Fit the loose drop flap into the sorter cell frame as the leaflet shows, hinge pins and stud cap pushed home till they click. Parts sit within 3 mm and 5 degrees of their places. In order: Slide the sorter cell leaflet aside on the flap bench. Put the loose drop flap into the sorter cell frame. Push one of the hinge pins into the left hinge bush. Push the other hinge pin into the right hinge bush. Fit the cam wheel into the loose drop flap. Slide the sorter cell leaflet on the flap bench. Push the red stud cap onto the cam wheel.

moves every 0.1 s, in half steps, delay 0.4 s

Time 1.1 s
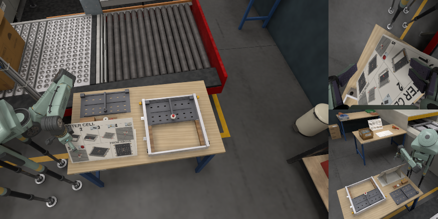C561 R385769346500600500439500580120e370736431

hold
B499499501
B498496502
B496491505
B494486507
B491481510
B489477512
B487473515
B486469517
B484465519
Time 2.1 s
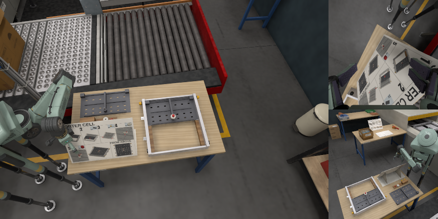C561 R386769344500600500438500579120e369737427

B483463520
B481460521
B480458522
B480456523
B480454524
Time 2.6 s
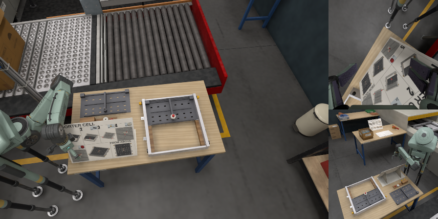C561 R390769334500600500434500575120e368737415

B479454525
B479453525
B479455524
B480456524
B480457523
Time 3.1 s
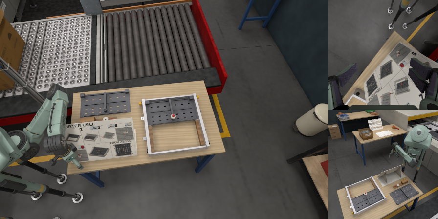C561 R396769320500600500428500569120e367737399

B481458522
B482460521
B483463520
B484466518
B485469517
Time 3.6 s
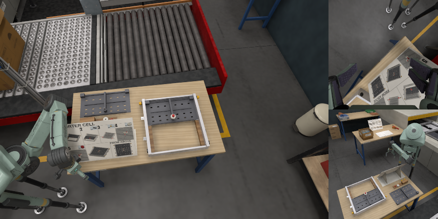C561 R403769306500600500422500562120e368737383

B487473515
B490477512
B492482510
B494486507
B496491505
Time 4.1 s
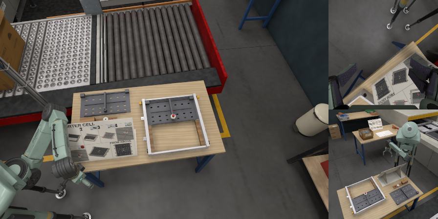C561 R410769296500600500418500557120e369736371

B498495503
hold
B501497500
B503494501
B505490502
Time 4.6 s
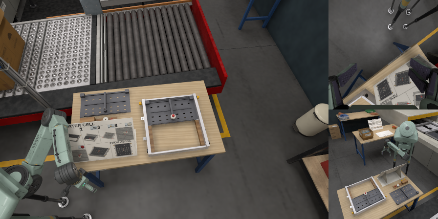C561 R413769292500600500416500555120e370736366

B506488502
B508485503
B509482504
B511479504
B512476504
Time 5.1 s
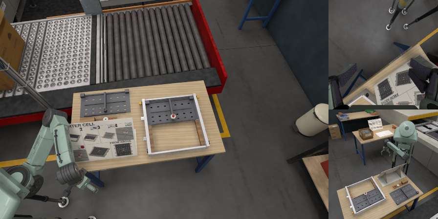C561 R416769292500600500416500554120e374736366

B513474505
B515472506
B516469506
B517467506
B518465507
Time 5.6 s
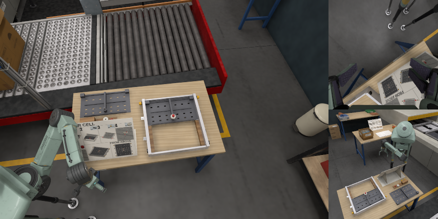C561 R427769293500600500415500553120e384737366

B519464508
B521461508
B522459508
B522458508
B522457509
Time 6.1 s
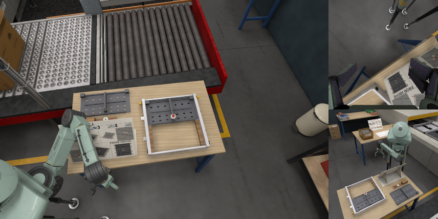C561 R445769294500600500414500551120e401737366

B523456509
B524454509
B524454509
B524453509
B525452510
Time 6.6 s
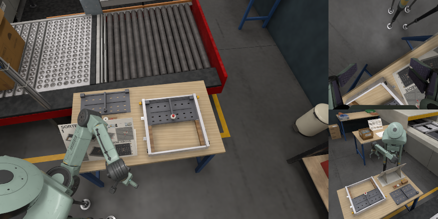C561 R468769296500600500413500548120e422736367

B525453509
B525453509
B525453509
B525452510
B524454510
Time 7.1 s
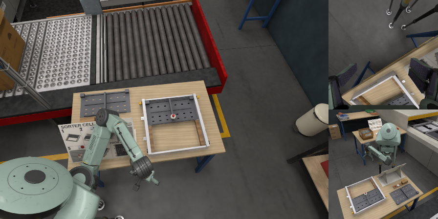C561 R494769299500600500411500545120e446736368

B524454509
B524454509
B523456509
B523457509
B522459508
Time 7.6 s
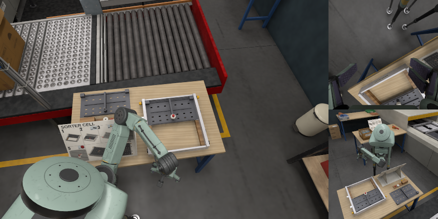C561 R519769303500600500409500542120e469736371

B521460508
B519462508
B518464507
B518466506
B517469506
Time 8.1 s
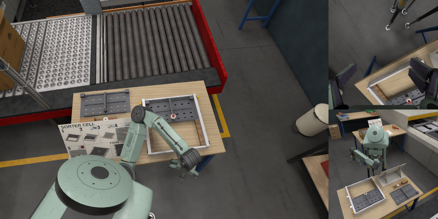C561 R543769307500600500408500540120e490737373

B515471506
B514473505
B512476505
B511478505
B510481504
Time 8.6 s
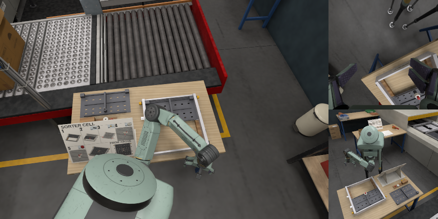C561 R561769312500600500407500537120e506736376

B509484503
B507487502
B505489502
B504492502
hold
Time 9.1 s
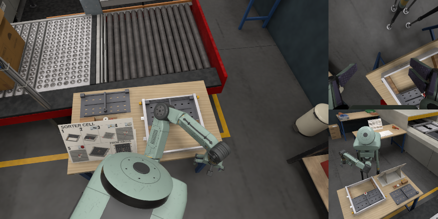C561 R573769314500600500407500536120e516736378

hold
hold
hold
hold
hold
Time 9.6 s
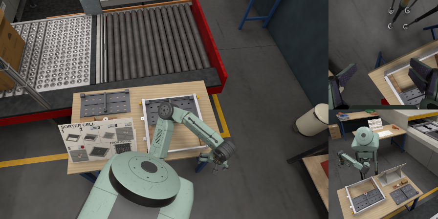C561 R578769316500600500406500535120e520736379

R550464468476498479460
R602424437452494456460
R628384426439492441460
R629354430433492436460
R622316444428492431460e532536507
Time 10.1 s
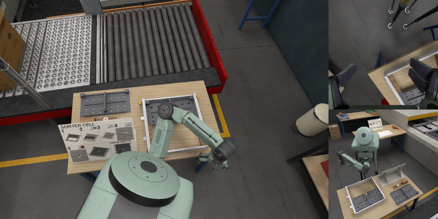C561 R581767313505600494406507535119e520737379

R614284462423492428460e532536505
R595252492420492424462e532536503
R573232522418492423500e537538499
R540220563417490419500e535538500
R512216600415490418500e534536498
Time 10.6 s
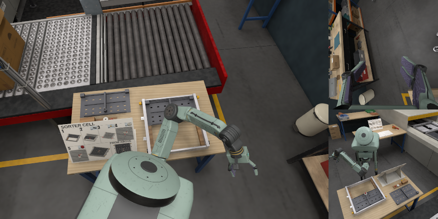C561 R613726297554563445427568505079e530745380

R474228640415490418500
R445244675413488418500
R416282707413488418500e526528496
R393318725415488420500e518518496
R384376721423488428500e488508509
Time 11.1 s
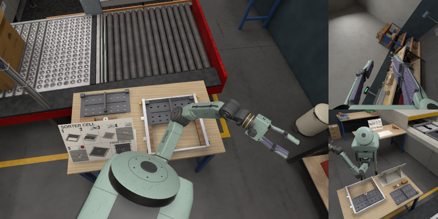C561 R622663310573480434477583449050e537751379

R379418710430488432500e471494515
R373456707433486434500
R362492714430484432500e518512496
R356530717428484429500e538524485
R357568701430484430500e545522481
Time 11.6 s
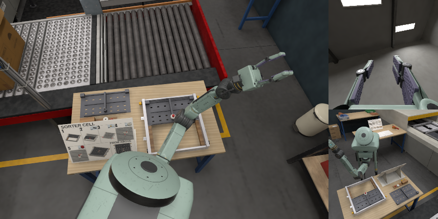C561 R596615368533406489525520405050e541756379

R363598675432482432500e542520480
R375622647435482435500e537516481
R387638613442482436500e533510482
R398648588444484437500e530510480
R410654561447484441500e527508483
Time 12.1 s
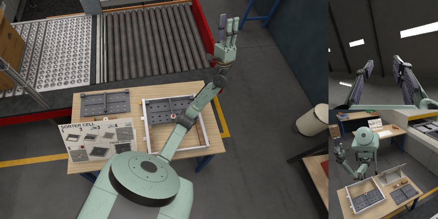C561 R561625420475415546528448419050e547761376

R419656538449482442500
R428654519454482443500
R436654501456482445500
R445644484461482448500e514504490
R450638473463482449500e509506494
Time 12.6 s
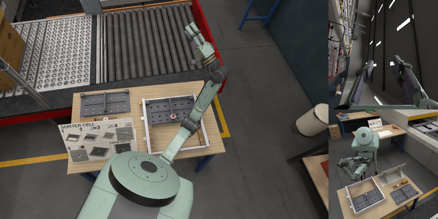C561 R535662441435468569499410457050e554765372

R454632464466482451500
R459626456468482450500e525502477
R463618449470482452500e549490453
R466614442470482454500e561478436
R469610440471482457500e558472431
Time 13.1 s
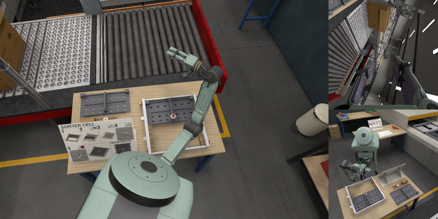C561 R521699437423524560461409486050e558769369

R468610436472480459500e551464430
R470606433474480461500e540464437
R471602431475480463500e531462441
R473600430476480467500e523470451
R475598428476480469500e518466455
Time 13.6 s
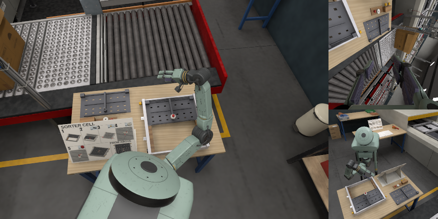C561 R512729423433565537430429499050e572765354

R478594425477480471500e514476464
R479594421475480471500e509470467
R481586422476482475500e507474470
R484582424478484478500e507488478
R485580421479484480500e506504490
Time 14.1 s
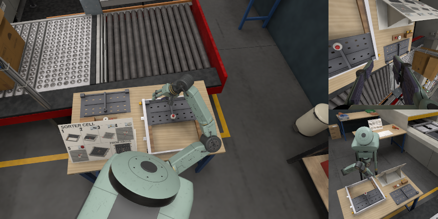C561 R505752407450585514414450498050e577759344

R487576421477484483500e505510497
R492570422478486485500e505514497
R493562428480488486500e505514497
R480552443486490491500e499510506
R455546466491496496500e489502523
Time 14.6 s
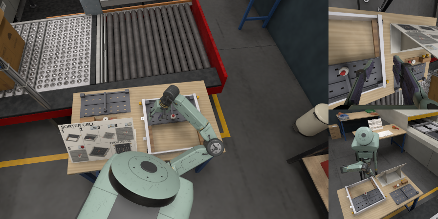C561 R500776384470595488405469492050e580756337

R435542485e480496538
R430542490
R445532493
R472514494
R492502500
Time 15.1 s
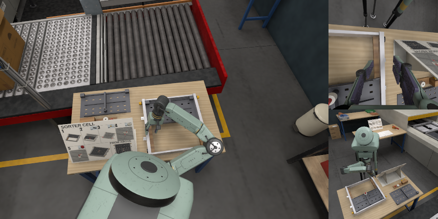C561 R491790372478594476404475489050e578757340

hold
hold
hold
R487500499
R475498498
R464498496
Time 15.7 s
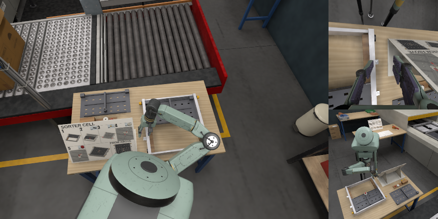C561 R484795371477594476404474489050e576757345

R460498495
R458500496
R456500496502498500500e474480527
R456500496e472480527
R458500496e473482525
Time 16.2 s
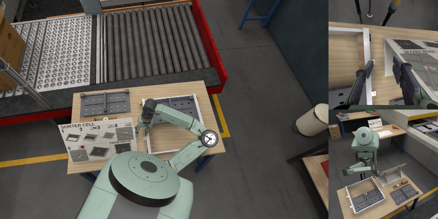C561 R478794370477594476404474489050e572755350

R462498497
R468498495
R481498498
R494500499
hold
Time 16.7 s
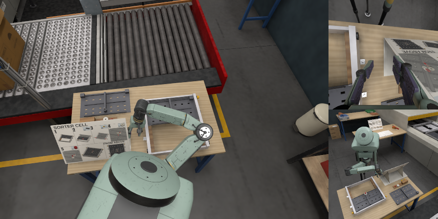C561 R467794370478595476404475488050e565750357

hold
R513500509502500500490
R527498520
R546498538505502497500
R550500556509502494500
R531506585515500492500e493490504
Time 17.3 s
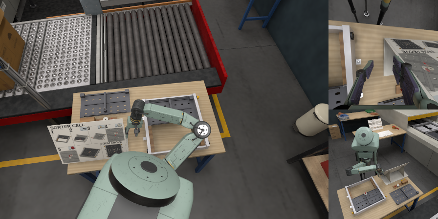C561 R464794369478595477404475488050e564750358

R502510611520500491500
R482512624522500489500
R474512625524502488500
R463512622524502490500
R450514617522502491500
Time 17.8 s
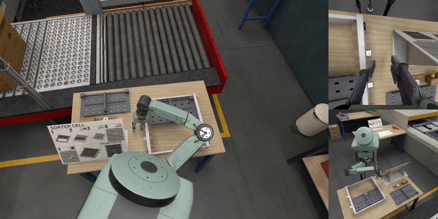C561 R474794384482597484403479487040e565750357

R426516602519500491500e413510566
R404518582515500494500e401522569
R392520565511502495500e393516560
R386518558511502495500
R382518555511500495500
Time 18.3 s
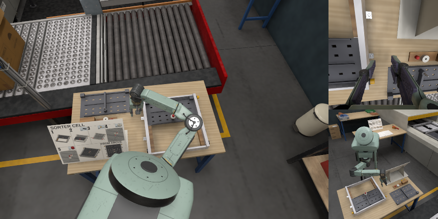C561 R465798415491600502401491486040e546749373

R383518554509500496500
R383522553507500496500
R384528548508500498500
R390538539508500498500
R404542529
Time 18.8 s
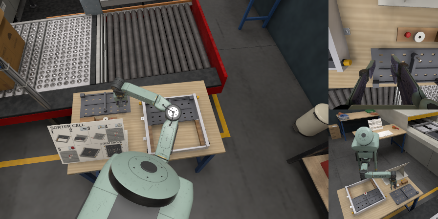C561 R437802432496599510401497486040e516752386

R427538520
R451526512
R477512506
hold
R498500499
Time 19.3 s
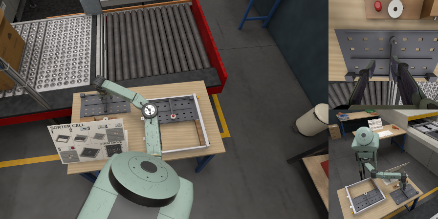C561 R411811443499599513401500486040e487759388

hold
R498502500
R500510500
R501520498
R501528498
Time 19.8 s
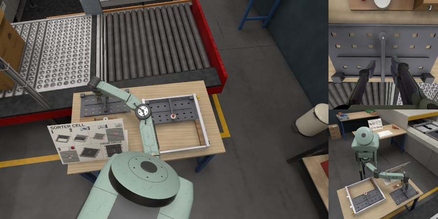C561 R406814444498599514401500486040e484760388

R500530498
R500528500
R500522500
R502512500
hold
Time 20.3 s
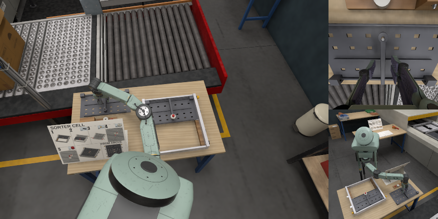C561 R406818444498599514401500486040e485762389

hold
hold
R500500500500500500460
hold
hold
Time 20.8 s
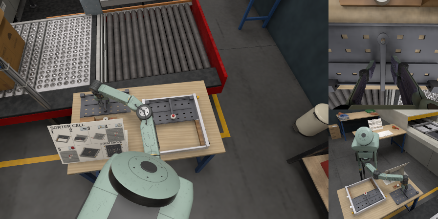C561 R407822444498599514401500486040e486763389

hold
hold
hold
hold
hold
hold
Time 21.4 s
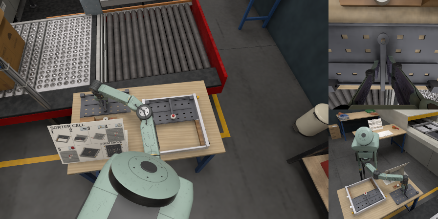C561 R407822444498599514401500486014e486763389

hold
hold
hold
R500484500
R500464500
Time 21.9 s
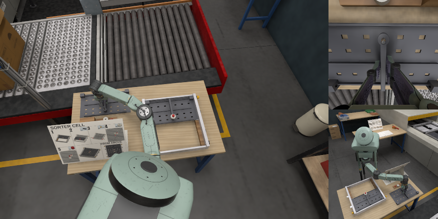C561 R407822444498599514401500486014e486763389

R502436500
R505418497502502500500
R525414494502506500500
R551422490500510500500
R587440485500514500500
R610454480500520500500
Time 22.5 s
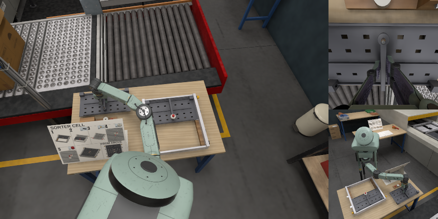C561 R407816444498599513401500486014e485760389

R625464481500532500500
R627474480498544500500
R621486483498554499500
R618494484498560499500
R616498485498564500500e585494476
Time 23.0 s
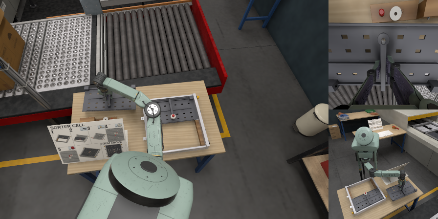C561 R426797440500599515400500499014e507748386

R614498485500564500500e583508476
R618498486500566498500
R616498485500566498500
R614498485500566500500
R613498481500566500500
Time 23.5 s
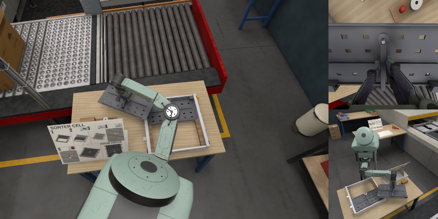C561 R457795435506599512412499548014e531745379

R601498476500564500500
R595498467500564498500
R582496458500564498500
R572496450498564500500e553500454
R562498442498562500500e552514459
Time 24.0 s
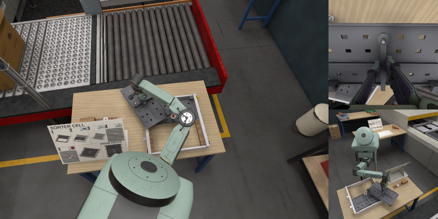C561 R486795431512599507455499589014e549743368

R557500437498562500500e550508451
R556498433500564498500
R555496436500562500500
R555496436498564500500
R557498435498564500500e545512438
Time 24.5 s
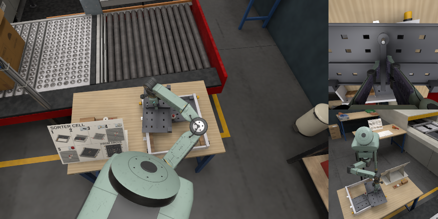C561 R505795418513599499512500599014e563742354

R555498436498562499500e543518438
R557498435498564500500
R557496435498564500500
R555496436500564500500
R549498439500558498500
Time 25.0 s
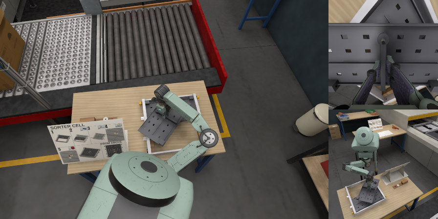C561 R518795403511599492560500580014e572741340

R545502446498552499500
R532520463498536500500e523530458
R522540478498522500500e526552481
R510550489500510500500
R503540495500504500500
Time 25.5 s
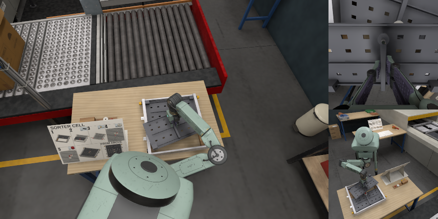C561 R533795384504599488596500529014e580740314

R498520499
R500504500
hold
hold
R500498500
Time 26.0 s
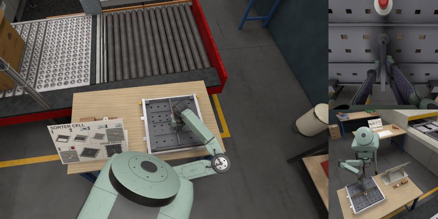C561 R537804380502599487599500514014e584748311

R500502500498500499500
R500506498
R500508498
R500510498
R500510500
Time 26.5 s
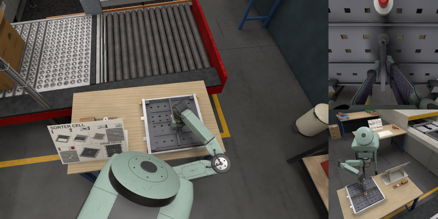C561 R537805380502599487599500514014e584748312

R500510500
R500510500
R500508500
R500508500
R500508500
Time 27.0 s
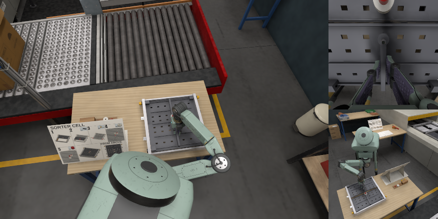C561 R537808380502599486599500514014e584749312

R500510500
R500510500
R500510500
R500508500
R500508500
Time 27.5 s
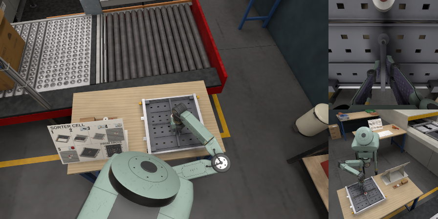C561 R537811380502599486599500514014e585751312

R500508500
hold
R500502500
hold
R500498500
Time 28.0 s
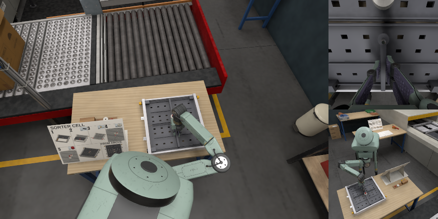C561 R537814380502599486599500514014e585752312

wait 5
R500498498500500500522
R500496498
hold
hold
hold
hold
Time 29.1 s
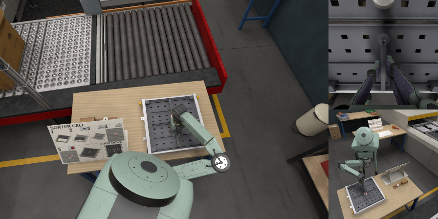C561 R537814379502599486599500514017e585752312

hold
R500482500
R499462502
R495442503500494500500
R488434509500484500497
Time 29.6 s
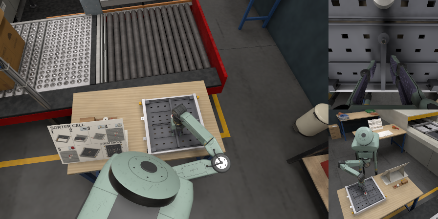C561 R537814379502599486599500514036e585752312

R474452519502468501500
R459480526502452501500
R447498535503436503500
R440500541505426503500
R438500542505424505500
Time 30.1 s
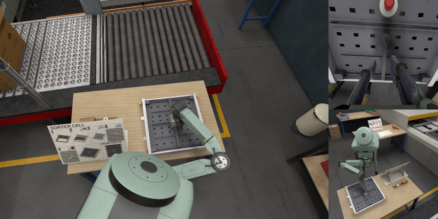C561 R534801381503599488597500525033e583747314

R438500542503424505500
R438502542501424506500
R436500542501424506500
R438500542501424506500
R436500542501422506500e466494555
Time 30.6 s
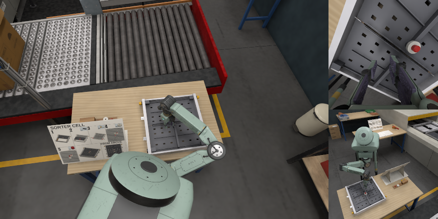C561 R519801391506600494563501578033e580751333

R436500542501422506500e463490552
R438498542499424506500e462504556
R438500542497424507500
R438500542497424507500
R436500540497424505500e451506555
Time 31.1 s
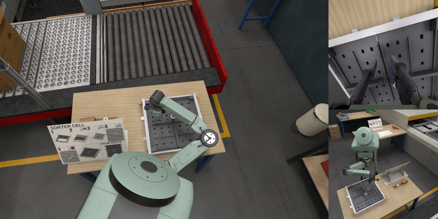C561 R505801402505600498505502600033e574754347

R436500540497424505500e448488547
R428500536499424506500e444496548
R412502529501424512500e441516553
R392506513503432520500
R377508501504444526500
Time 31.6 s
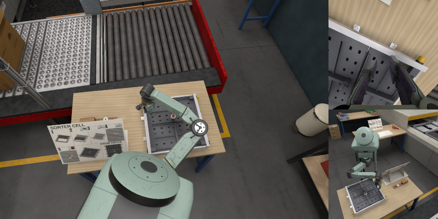C561 R487801413501600496435504576033e559755365

R368508488503454530500
R362510481502458534500
R363510479498460535500
R367510478496462534500
R365510477493464532500
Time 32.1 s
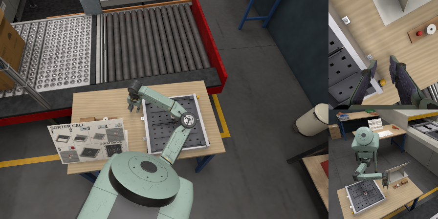C561 R458802417486599495405488528033e544762378

R367510476491466533500
R371514469490470529500
R374524456491474523500
R393532441495486514500
R410538431
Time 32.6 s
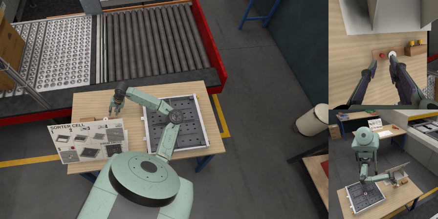C561 R423805411462591482408461497033e526775388

R437532443499500502500
R463520466
R484510483
hold
hold
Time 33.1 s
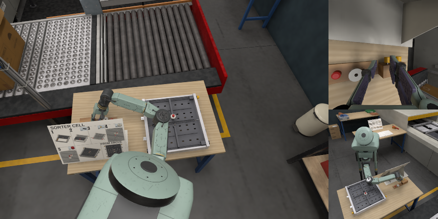C561 R397812398455585472414451487033e509782391

hold
R498508500500500500497
R492518500
R489526496
R486526493
R488522493
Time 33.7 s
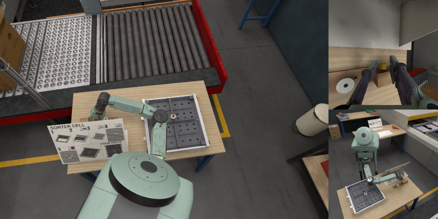C561 R395814396455585472414450487033e508783391

R490518494
R495512497
hold
R500500500
R500500500500500500482
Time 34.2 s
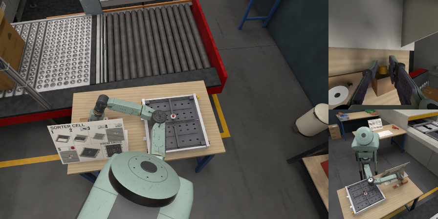C561 R391820394455585472414450487030e505786391

hold
hold
hold
hold
hold
hold
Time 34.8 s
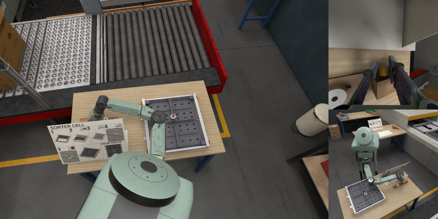C561 R391821394455585472414450487021e505786391

hold
hold
hold
R503500487
R504502474
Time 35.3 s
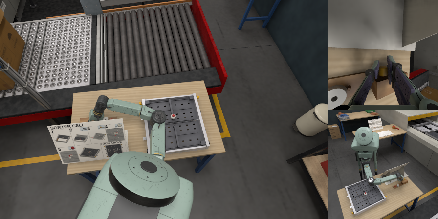C561 R391821394455585472414450487019e505786391

R507502461
R508502457
R507502459
R506502466
R505502476
R506500482
R517492492
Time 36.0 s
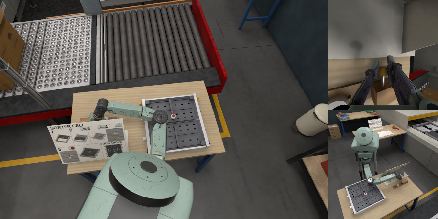C561 R392821386455585473414450487019e508787391

R531484501
R550472513
R564462526499502496500
R561456559501502487500
R550458589503502479500
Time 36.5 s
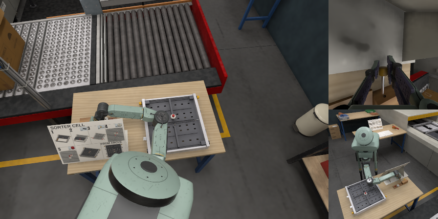C561 R395820381455585472414450487019e512786391

R561460599504502474500
R582466583505504476500
R607476561507506478500
R621486535508506480500
R627492523506504482500
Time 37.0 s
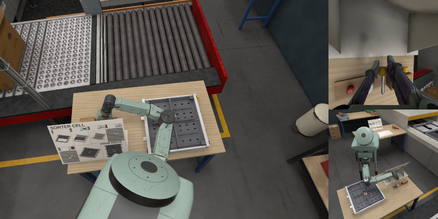C561 R409811393461588474411457488019e518780390

R630494520506504482500
R632494520504506481500
R628494513504506481500e575470460
R622494485499510480500e576448449
R608494452495516479500e575448443
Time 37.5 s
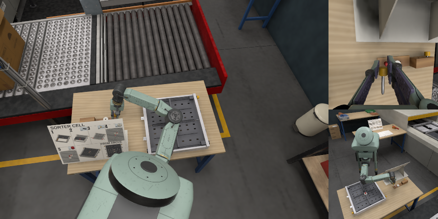C561 R439806407478595480403476491019e535770384

R579496415490522482500e562464448
R551498387484526485500
R530500374483526488500
R524498367481526488500
R522498369479524491500
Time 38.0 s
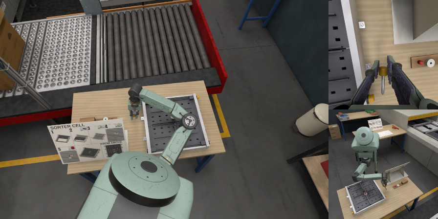C561 R470804402492598482400492501019e555761371

R519498374480526492500e535488457
R511500392482532492500e529480458
R502500413485542489500e522476464
R489502445490552486500e508478480
R478504468496560482500
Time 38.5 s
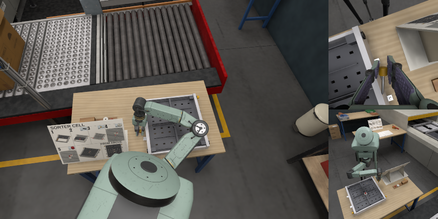C561 R478804370496595469403504524019e566757359

R473504480495566481500e490468494
R473504484493566481500e491490504
R473504482490566482500e497498505
R475504481488564484500e497504505
R478502485490556486500e499510506
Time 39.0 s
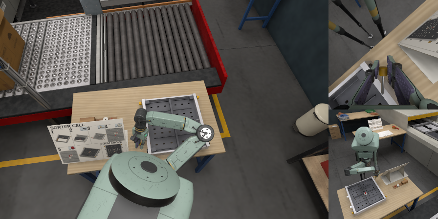C561 R476805354493593463420517558019e568751353

R483504488491546490500
R487510491492534494500
R492518494493524496500
R495532497
R498540499500504500500
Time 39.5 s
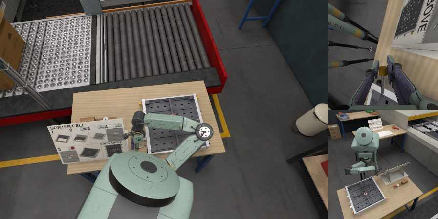C561 R469806349486591461471533590019e567749354

R500540500
R500534500
R500520500
hold
hold
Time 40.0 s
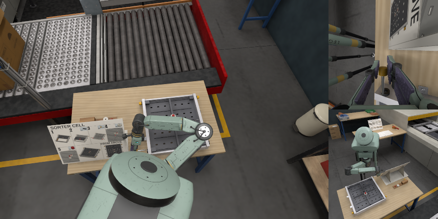C561 R468812348483590460485538591019e567750355

hold
R504500501
R509500502
R511500504
R513500503
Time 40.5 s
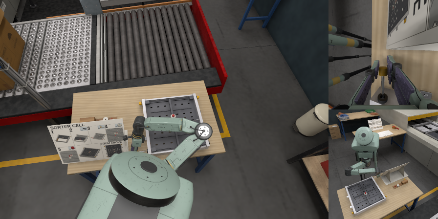C561 R468817348482590460485537592019e567752355

R519500504500500498500
R523498503
R526498504
R528500504
R526500504
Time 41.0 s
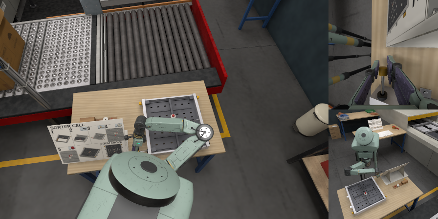C561 R470817348482590460485537592019e569752353

R523500503
R523500503
R526500504
R530500505
R526498504
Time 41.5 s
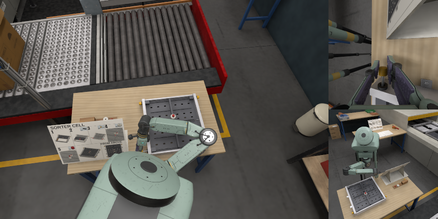C561 R476817349482590460485537592019e574754347

R524498505
R521498503
R517498502
hold
hold
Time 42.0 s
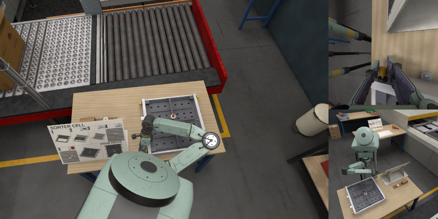C561 R481817350482590460485537592019e577756342

R507500503
R502500501
R500498502
R498498500
R498498500
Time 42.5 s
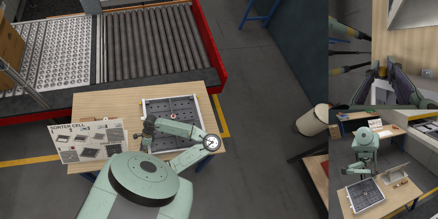C561 R482817350482590460485537591019e578756341

hold
R498498500
hold
R498498500500500500514
R499498502
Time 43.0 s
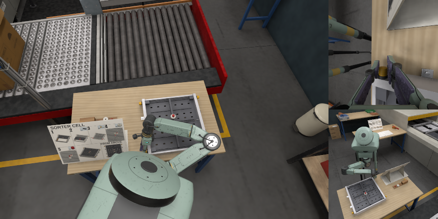C561 R482817350483590460485538591019e577755342

R502498501
R502498501
hold
hold
hold
R500482500
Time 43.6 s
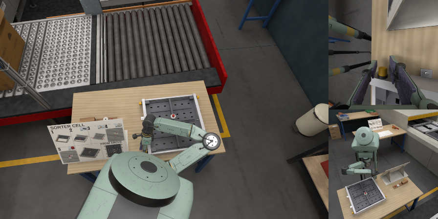C561 R482816350483590460485538591033e577755342

R500462500
R500436500502498500500e499468486
R500424502504494501500
R499440506508480500500
R498470511513464501500
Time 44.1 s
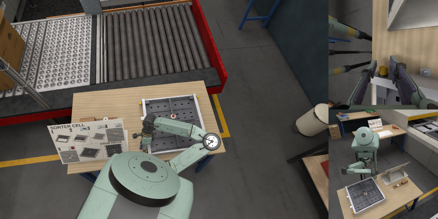C561 R482813350483590460485537592033e577754341

R495490515517448504500
R496496519523440509500
R496498519524438513500
R494500518522436515500e492534529
R494498520521434518500
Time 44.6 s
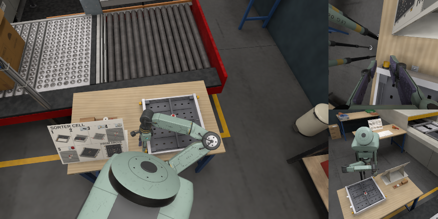C561 R482801352490594467463528589033e574750345

R493498522519434518500
R492498535517438519500
R486500555512446516500e489540529
R482502587507454511500e474500531
R476504615505460503500e461478542
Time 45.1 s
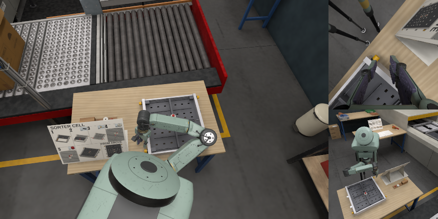C561 R481800358492598481417504556033e572761352

R475504629504466501500e451464545
R476504631504468501500e446476548
R476502631507468503500e443470544
R470502626507466504500e437474546
R450502617506468507500e428490552
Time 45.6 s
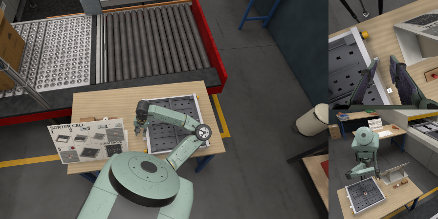C561 R476801382491598483402494518033e564762362

R424506596503474512500
R394508556500484516500
R374508516499492521500
R366508489497496523500
R362508483496498526500
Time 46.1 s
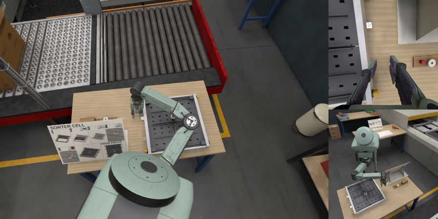C561 R468801410491598483401490491033e551758373

R364508483495500524500
R362506481493502524500
R361506480493502524500
R365508479493500524500
R369514469493500522500
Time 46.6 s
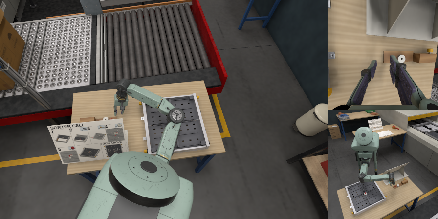C561 R432804413473594478406469485033e527766386

R375522458494500518500
R390530444
R408534433499502504500
R435530443
R460520460
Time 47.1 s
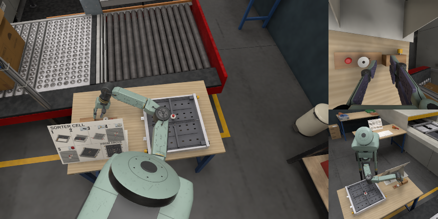C561 R398807406457586472413452487033e507774391

R481508482
hold
hold
R500500500
R500502500500500502496
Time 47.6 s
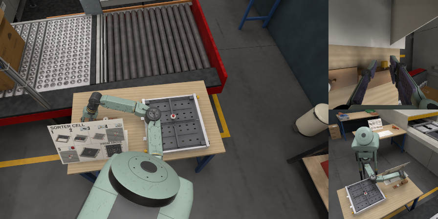C561 R382813394455585472414451487033e497776392

R496510499
R489518496e490502500
R484526494e488506501
R486528493e488510501
R488526493e490512500
R490520494500500500500e492508500
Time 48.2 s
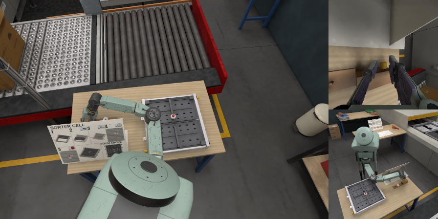C561 R382815394454585473414450487029e496777392

R493510496
R498504499
hold
R500500502500500500482
R500500500
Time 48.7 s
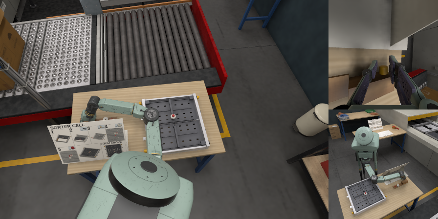C561 R378821393455585472414450487029e494779392

hold
hold
hold
hold
hold
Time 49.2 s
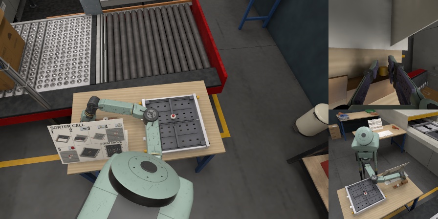C561 R378821393455585472414450487022e494779392

hold
R504500489
R505500476
R507500461
R508500455
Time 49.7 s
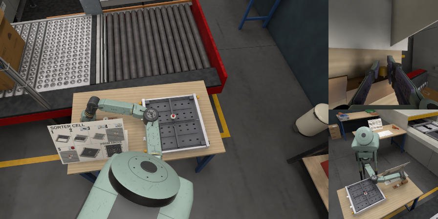C561 R378821392455585472414450487019e494779392

R509502459
R506502466
R505500476
R506500484
R517496494
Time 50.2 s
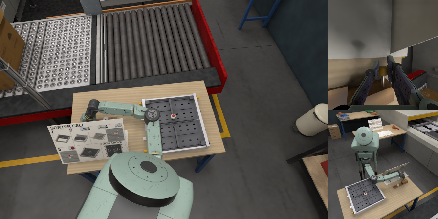C561 R379821384455585473414450487019e497779392

R533490500
R559484506
R577480511
R585476519500500498500
R581472528499500494500
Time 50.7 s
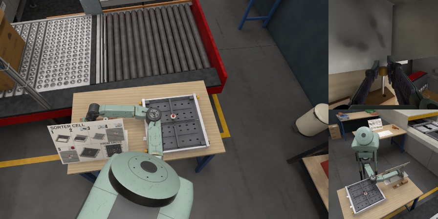C561 R382821380455585473414450487019e501778392

R572466559501500487500
R560462587502502481500
R564460596503510477500
R576462587507522476500
R592472558509540477500
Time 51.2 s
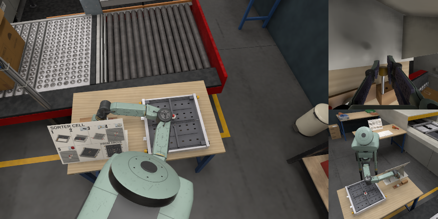C561 R400816384455585473414451488019e516777390

R607482534511554477500
R618488519509564477500
R623486516507566476500
R625486515502568475500
R625488514500568473500
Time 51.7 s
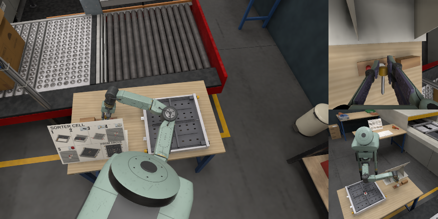C561 R422806404469594484405469506019e528763386

R623488514496568474500e551470457
R624488512494570475500e548476458
R620490502491572481500e552478453
R616494493491574488500e560492449
R609498484493574496500e571516444
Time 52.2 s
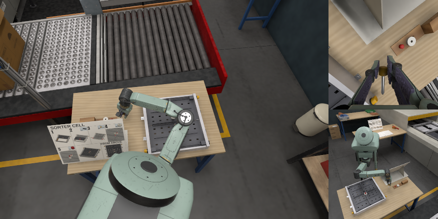C561 R454803408486599502420488559019e547749372

R606502477496572501500e574516431
R605500473497572503500
R604500471499574504500
R602500472499574504500
R602502472499574504500
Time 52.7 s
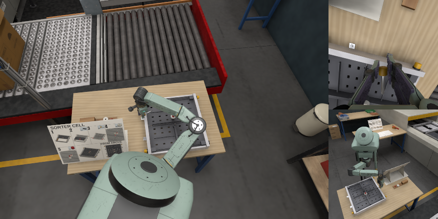C561 R481802407498600500466499594019e560749361

R602502472501574504500
R602502472501574504500
R602502472503574503500
R607502473503574503500
R606502471502574501500
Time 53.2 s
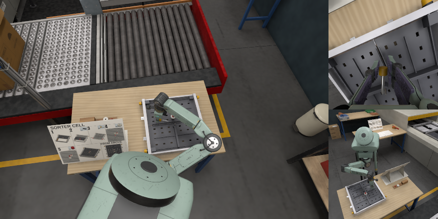C561 R511802398494600503539500592019e580748330

R606502471502574501500e513512408
R603502473504572501500e512526421
R605502473504574501500e504518423
R604502471504574499500e494498430
R604502471503574497500
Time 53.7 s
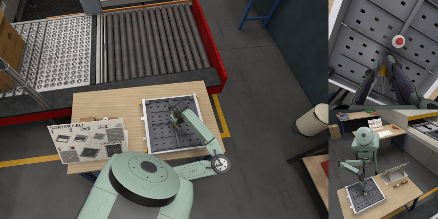C561 R536803391494599509584500554019e584747308

R606502471503574497500
R606502471503574497500
R604502471503574497500
R606500471505576497500e492502467
R604502471505574495500e501520479
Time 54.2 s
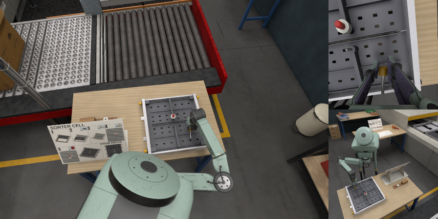C561 R565803383502599515599500483019e584749285

R602502472503572495500e501512487
R600502472501570496500
R594502473501566496500
R581502477501558496500
R562504483501544496500
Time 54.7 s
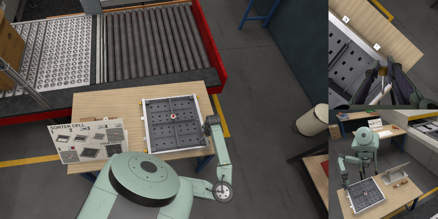C561 R593804375514598513566500425019e582750277

R537518489501530496500
R515532492499518496500
R501542496500508498500
R493542497
R491540498
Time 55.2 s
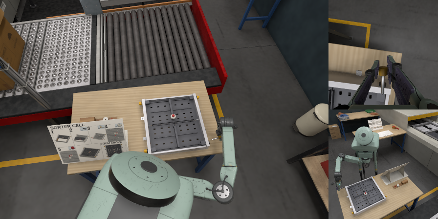C561 R614805369521598505521500402019e581748277

R492532500
R494520499
hold
hold
hold
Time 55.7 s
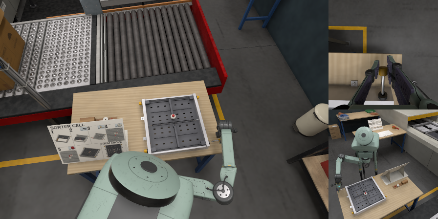C561 R613815368522597504516500401019e583752277

R496498499
R493496497
R489496496
R487498497
R483500498
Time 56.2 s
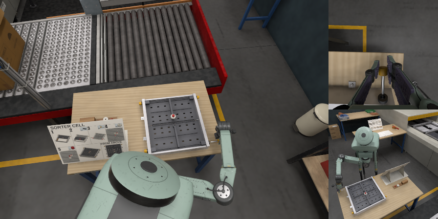C561 R613816368522597504516500401019e583752277

R479500497
R472500496
R468498495
R472498496
R477498497
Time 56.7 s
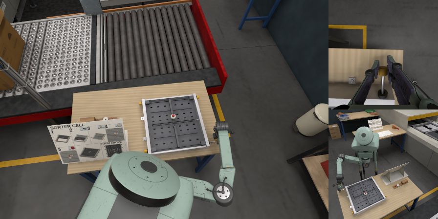C561 R609816367523597504516500401019e582751275

R472498496499500504500
R474498496
R468498495
R464496496
R466494496
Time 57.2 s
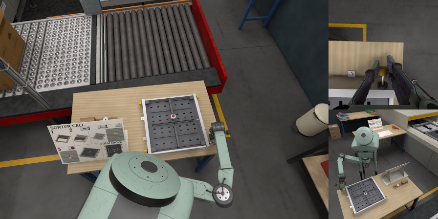C561 R604816366524597504516500401019e581750274

R472496496
R481494498
hold
R489494498
hold
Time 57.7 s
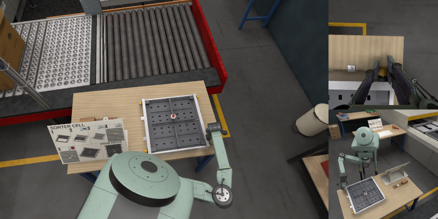C561 R598817365523597504516500401019e580749273

hold
R494494499
R496494501
R500494500
R502494501
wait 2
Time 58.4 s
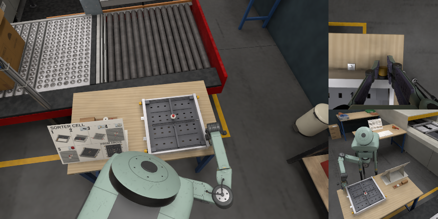C561 R598817365523597504516500401019e580749273

R500496500500500500514
R498496500
hold
R498500500
hold
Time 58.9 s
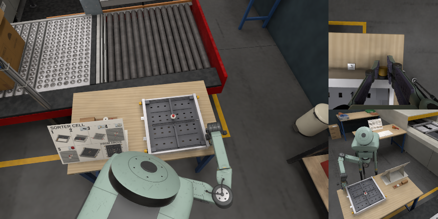C561 R598816365522597504516500401021e580749273

hold
R500484500
R500464500e497496497
R498440500e503512497
R489426505500494502518e502508501
R465442517500478502500e502498508
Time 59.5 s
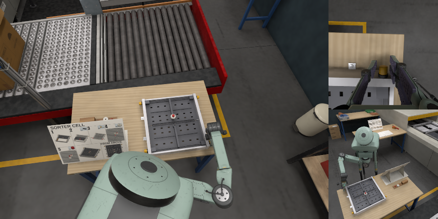C561 R597816365522598503516500401033e580749273

R437470529499462504500
R409490542497446505500
R392498548497436507500
R385500552497430507500
R379498553498428509500
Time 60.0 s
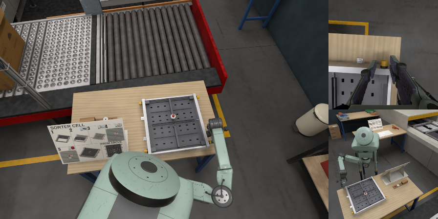C561 R593802368521598506526501403040e581749274

R381500553496430507500
R381500553495428505500
R381500551493428506500
R379500552493428506500
R379500553493430506500
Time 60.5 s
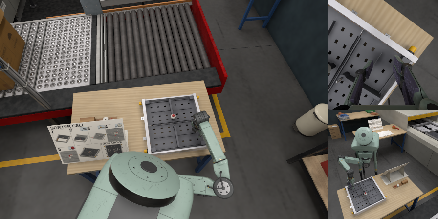C561 R564801381509599513575501434051e585751289

R381500553493428504500e485512625
R384500550494430501500
R383500551494430501500
R383500551494430501500
R383500551494430499500
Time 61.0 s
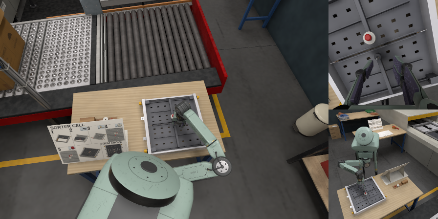C561 R536801393499600509599502487051e585751312

R384500550493430497500
R381498551495428497500
R379502545497432497500
R379504535500438498500
R375506519500442498500
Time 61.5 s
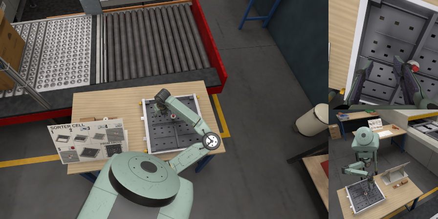C561 R503801408496600499584504554051e570753352

R374510505502450500500
R373512491504456501500
R371514485504460501500
R375514483504462501500
R374516481505464503500
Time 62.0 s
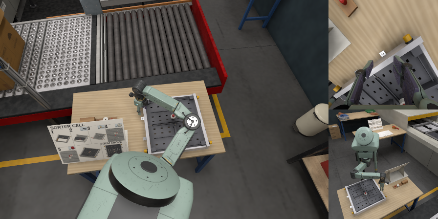C561 R474801417500600495545504589051e550753372

R374516479503464503500
R374516481503464503500
R385528482503470503500
R402540484503478503500
R429542488
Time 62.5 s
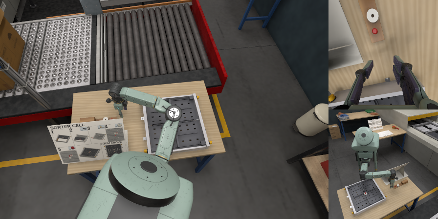C561 R438805413501600498507502600051e519755386

R460534495502496501500
R485518499
hold
hold
hold
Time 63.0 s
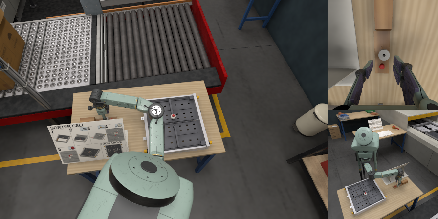C561 R413813409501600499486501599051e500760390

R500500502
R500502502500500500494
R502510501
R503518503
R503526503
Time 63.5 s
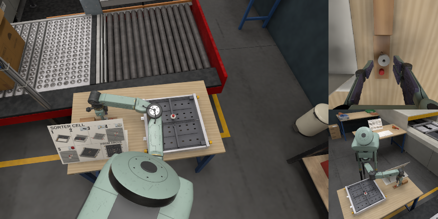C561 R412815409500600500486500599051e500760390

R500528502
R500526500
R502520500
R502512500
R500504500
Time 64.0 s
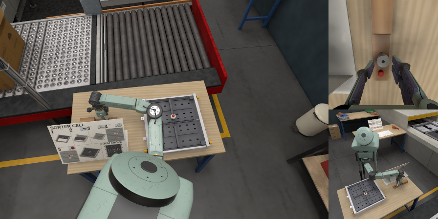C561 R412819410500600500486500599045e500762390

hold
R498500500500500500481
R500500500
hold
hold
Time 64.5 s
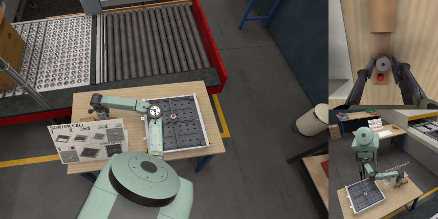C561 R412823410500600500486500599046e500764390

hold
hold
hold
hold
R500500500500500500504
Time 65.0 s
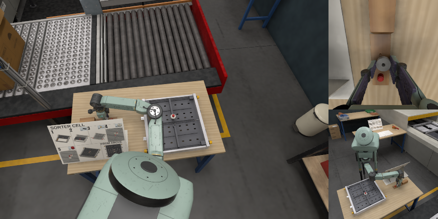C561 R412823410500600500486500599034e500764390

hold
hold
hold
hold
R500482500
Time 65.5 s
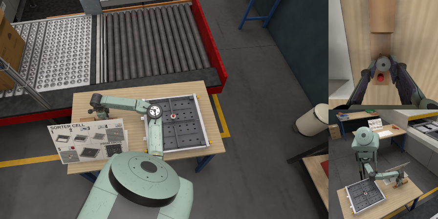C561 R412823410500600500486500599034e500764390

R502464501
R519442502e518480496
R544434504
R580444508
R610464513498500500500
R629474515
R631476514
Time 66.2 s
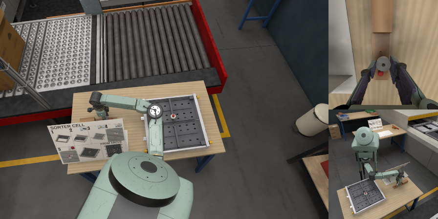C561 R415814410500600500486500599034e504760389

R630478510
R631480506
R633482499
R630484492
R632488483
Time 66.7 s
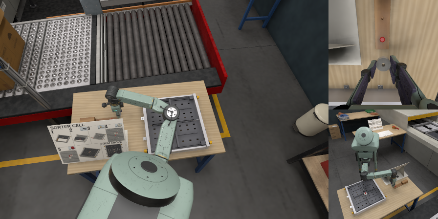C561 R444805413499600500486500599034e532757383

R632490475e599482415
R628494467e591482408
R627496462
R626498460
R628498459e572492388
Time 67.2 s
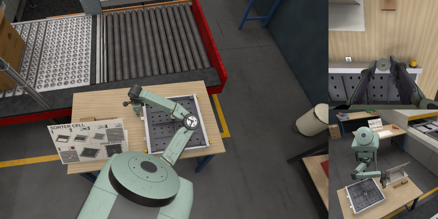C561 R478801410499600500486500599034e559756365

R626496460e559488387
R623496463e551502393
R606500471e538506409
R589506477e522486421
R559512490e510484448
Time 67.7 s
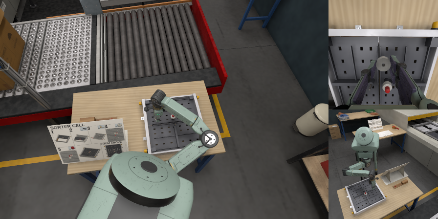C561 R511800400500600500486500599034e579755338

R535516500
R514514505
hold
R500500502
hold
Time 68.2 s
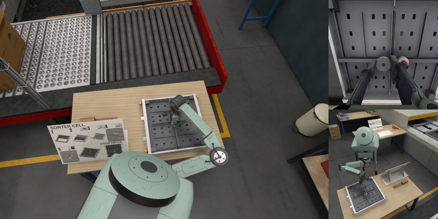C561 R534801394500600500486500599034e584754321

hold
R501504498
R501506498502500500500
R502510500
R500512500
R500514500
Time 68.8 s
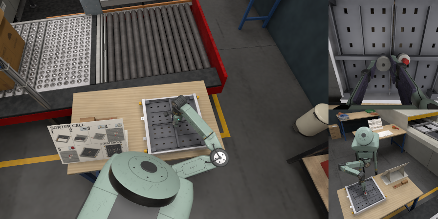C561 R535802395500600500486500599034e585755321

R500514500
R500518500
R500522500
R500522500
R500518500
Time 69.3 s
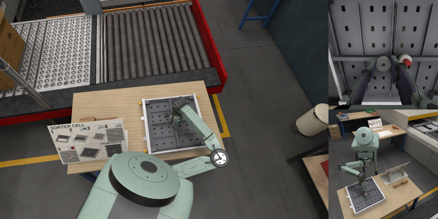C561 R535805395500600500486500599034e585757320

R500512500
hold
hold
R500498500500500500510
R500496500
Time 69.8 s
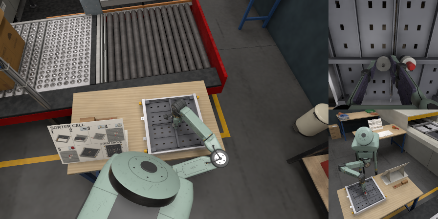C561 R535810395500600501486500599034e586759320

hold
hold
hold
R500484500
R495468503500500500540
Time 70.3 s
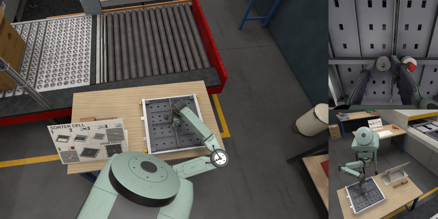C561 R535810395500600501486499599044e586759320

R470458513498500500540
R442460524498500500540
R412472537498500499540
R393488544498500499540
R382500547496500501540
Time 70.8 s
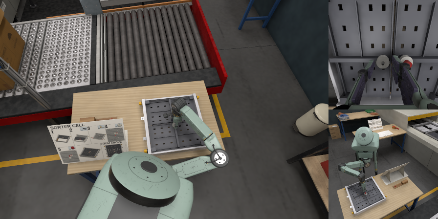C561 R533804396500600500486500599049e585756322

R386500548496500501540
R385500546498500500537
R381500545498500500500
R384502538498500500500
R380506531498500500500
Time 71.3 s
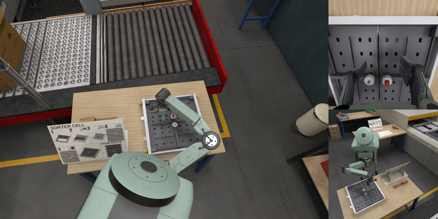C561 R507801407501600497486503599091e572749347

R377510517498500500500
R378514506496500501500
R377518494496500501500
R375522486496500499500
R380522481496500499500
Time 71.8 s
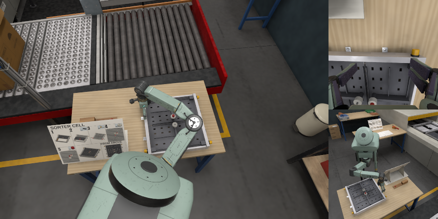C561 R475802416501600493486507599120e549747370

R378522478496500501500
R379524477496500501500
R385526474496500501500
R406528461
R434530446498500500500
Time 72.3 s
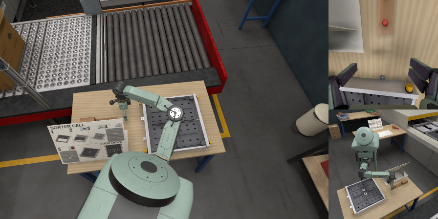C561 R443807413502599489486512598120e524749383

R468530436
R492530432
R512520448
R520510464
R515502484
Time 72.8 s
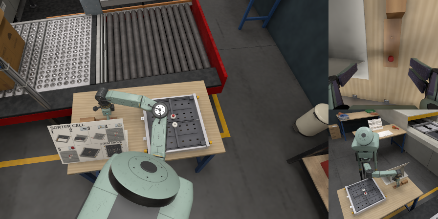C561 R422814401503599486486514598120e508753387

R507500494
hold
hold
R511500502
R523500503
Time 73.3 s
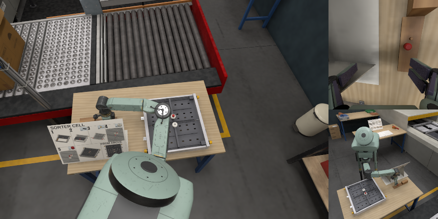C561 R425817393502599486486514598120e512752387

R534500504
R538500505
R536500506
R532500505
hold
R506500501
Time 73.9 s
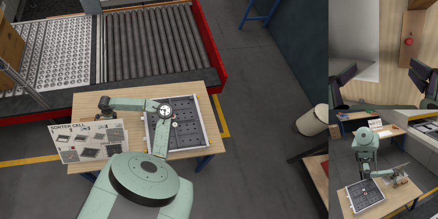C561 R430817394502599486486514598120e518752386

hold
hold
R495494512500500500460
R486486528500500500460
R474476547502502500460
R464470558504508501460
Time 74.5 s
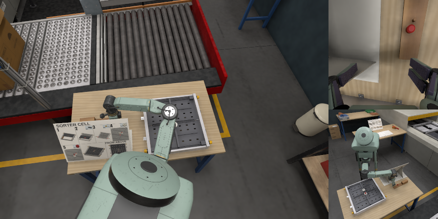C561 R435817395502599486486514598120e522752385

R451470545511520502460
R438476525517532502460e451482501
R428496507518534500460e444502507
R426516501516530500460
R444528499510518500460
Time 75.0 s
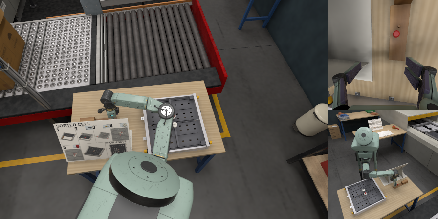C561 R429812405501599487490513599097e514751386

R465526498
R485516497
hold
R500500500
hold
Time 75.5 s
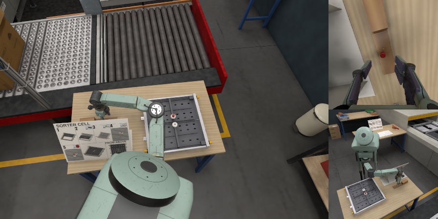C561 R413813406500600499513501599051e501752387

R500502500500500500494
R500510500
R500518500
R502526500
R502528500
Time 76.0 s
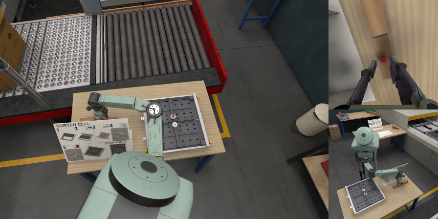C561 R412815406500600500513500599034e500752388

R502526500
R500522500
hold
R498504500
hold
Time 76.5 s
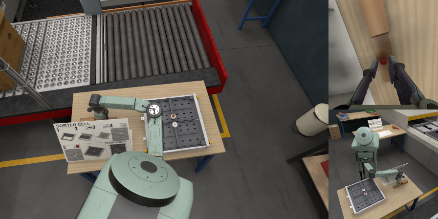C561 R412820406500600500513500599028e500755388

R500500500500500500480
hold
hold
hold
hold
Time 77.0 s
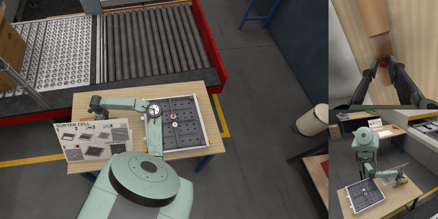C561 R412823406500600500513500599027e500756389

hold
hold
hold
hold
hold
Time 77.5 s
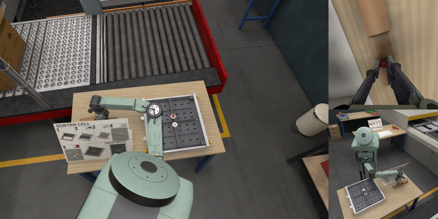C561 R412823406500600500513500599016e500756389

R500484500
R504464501
R519442504500498500500
R545434508500494500500
R582444515500488500500
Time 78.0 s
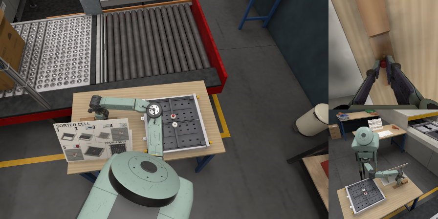C561 R412822406500600500513500599016e500755388

R611464519500484500500
R627476523500482500500
R628478521498480499500
R630478518498480499500
R627480515498484499500
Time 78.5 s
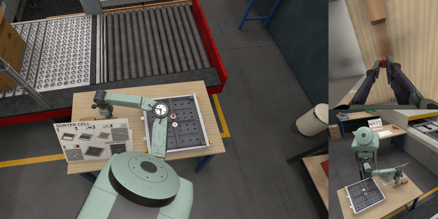C561 R428808409499600501506499600016e515749385

R629482508500486498500
R631484498500488498500
R630488485500492498500
R630492475498496499500
R630494467498498499500
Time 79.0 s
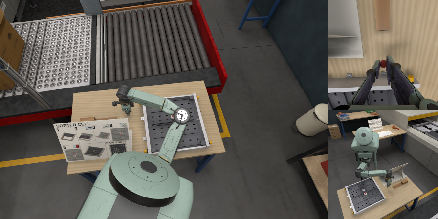C561 R461802413499600500490500600016e543748374

R625496464
R628496461
R626496460
R628496459
R622498461
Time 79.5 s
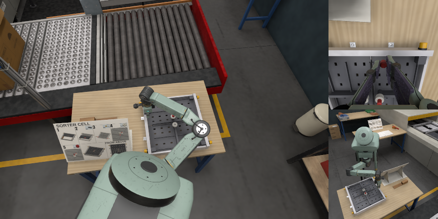C561 R495800406499600500486500599016e568751354

R610500468e537500405
R589504477e522488421
R558512492e512494454
R535518502
R515514505
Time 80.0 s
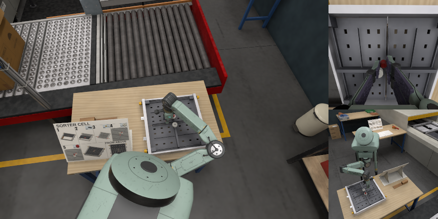C561 R524799396499600500486500599016e581755332

hold
hold
hold
R500504500502500500500
R500508500
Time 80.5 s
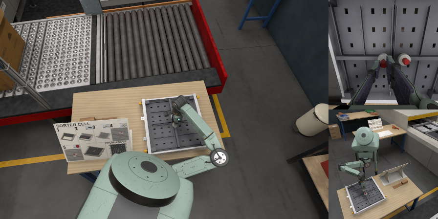C561 R535802395500600499486501599015e585755321

R500512500
R500512500
R500514500
R500514500
R500514500
R500512500
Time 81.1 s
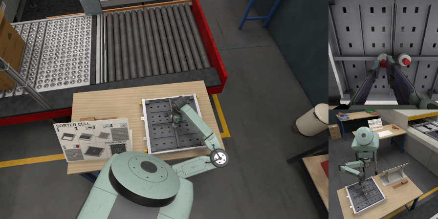C561 R535804395500600500486500599015e585756321

R500512500
R500516500
hold
hold
R500510502
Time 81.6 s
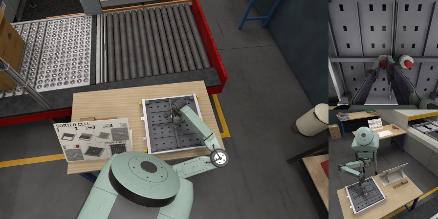C561 R535806395500600501486499599015e585758321

R500506502
R500500500
R500496500
hold
hold
R500496500500500500514
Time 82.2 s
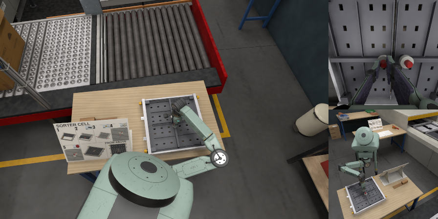C561 R535806394500600500486500599015e585758321

hold
hold
hold
hold
hold
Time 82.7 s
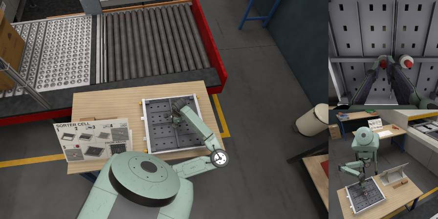C561 R535806394500600501486499599021e585757320

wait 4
R500484500
R500464500
R501434494
R501414485500500500540
R504398474500500500540
R505400468500498500540
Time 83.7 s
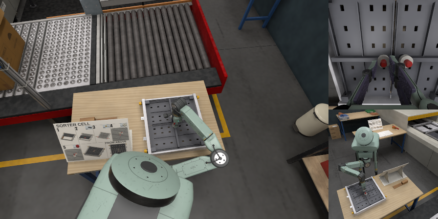C561 R535804395500600501486500599030e585756320

R504420472498498500540
R504448481498500500537
R502476489
R501494496
hold
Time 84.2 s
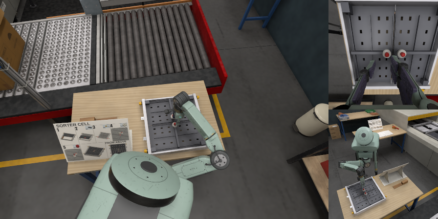C561 R536781389500600501485499599047e582746316

hold
hold
hold
hold
hold
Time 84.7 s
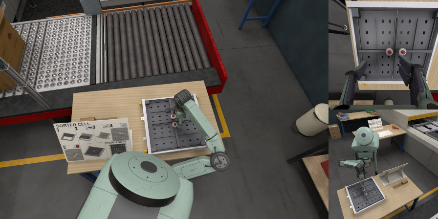C561 R536776387500600500486500599080e582744315

hold
hold
hold
hold
hold
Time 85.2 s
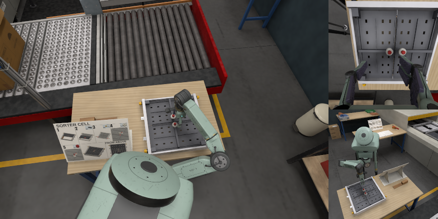C561 R536776387500600500486500599080e582744315

hold
hold
hold
hold
hold
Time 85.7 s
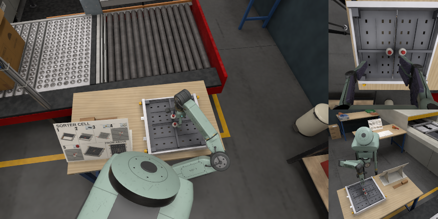C561 R536776387500600500486500599080e582744315

done
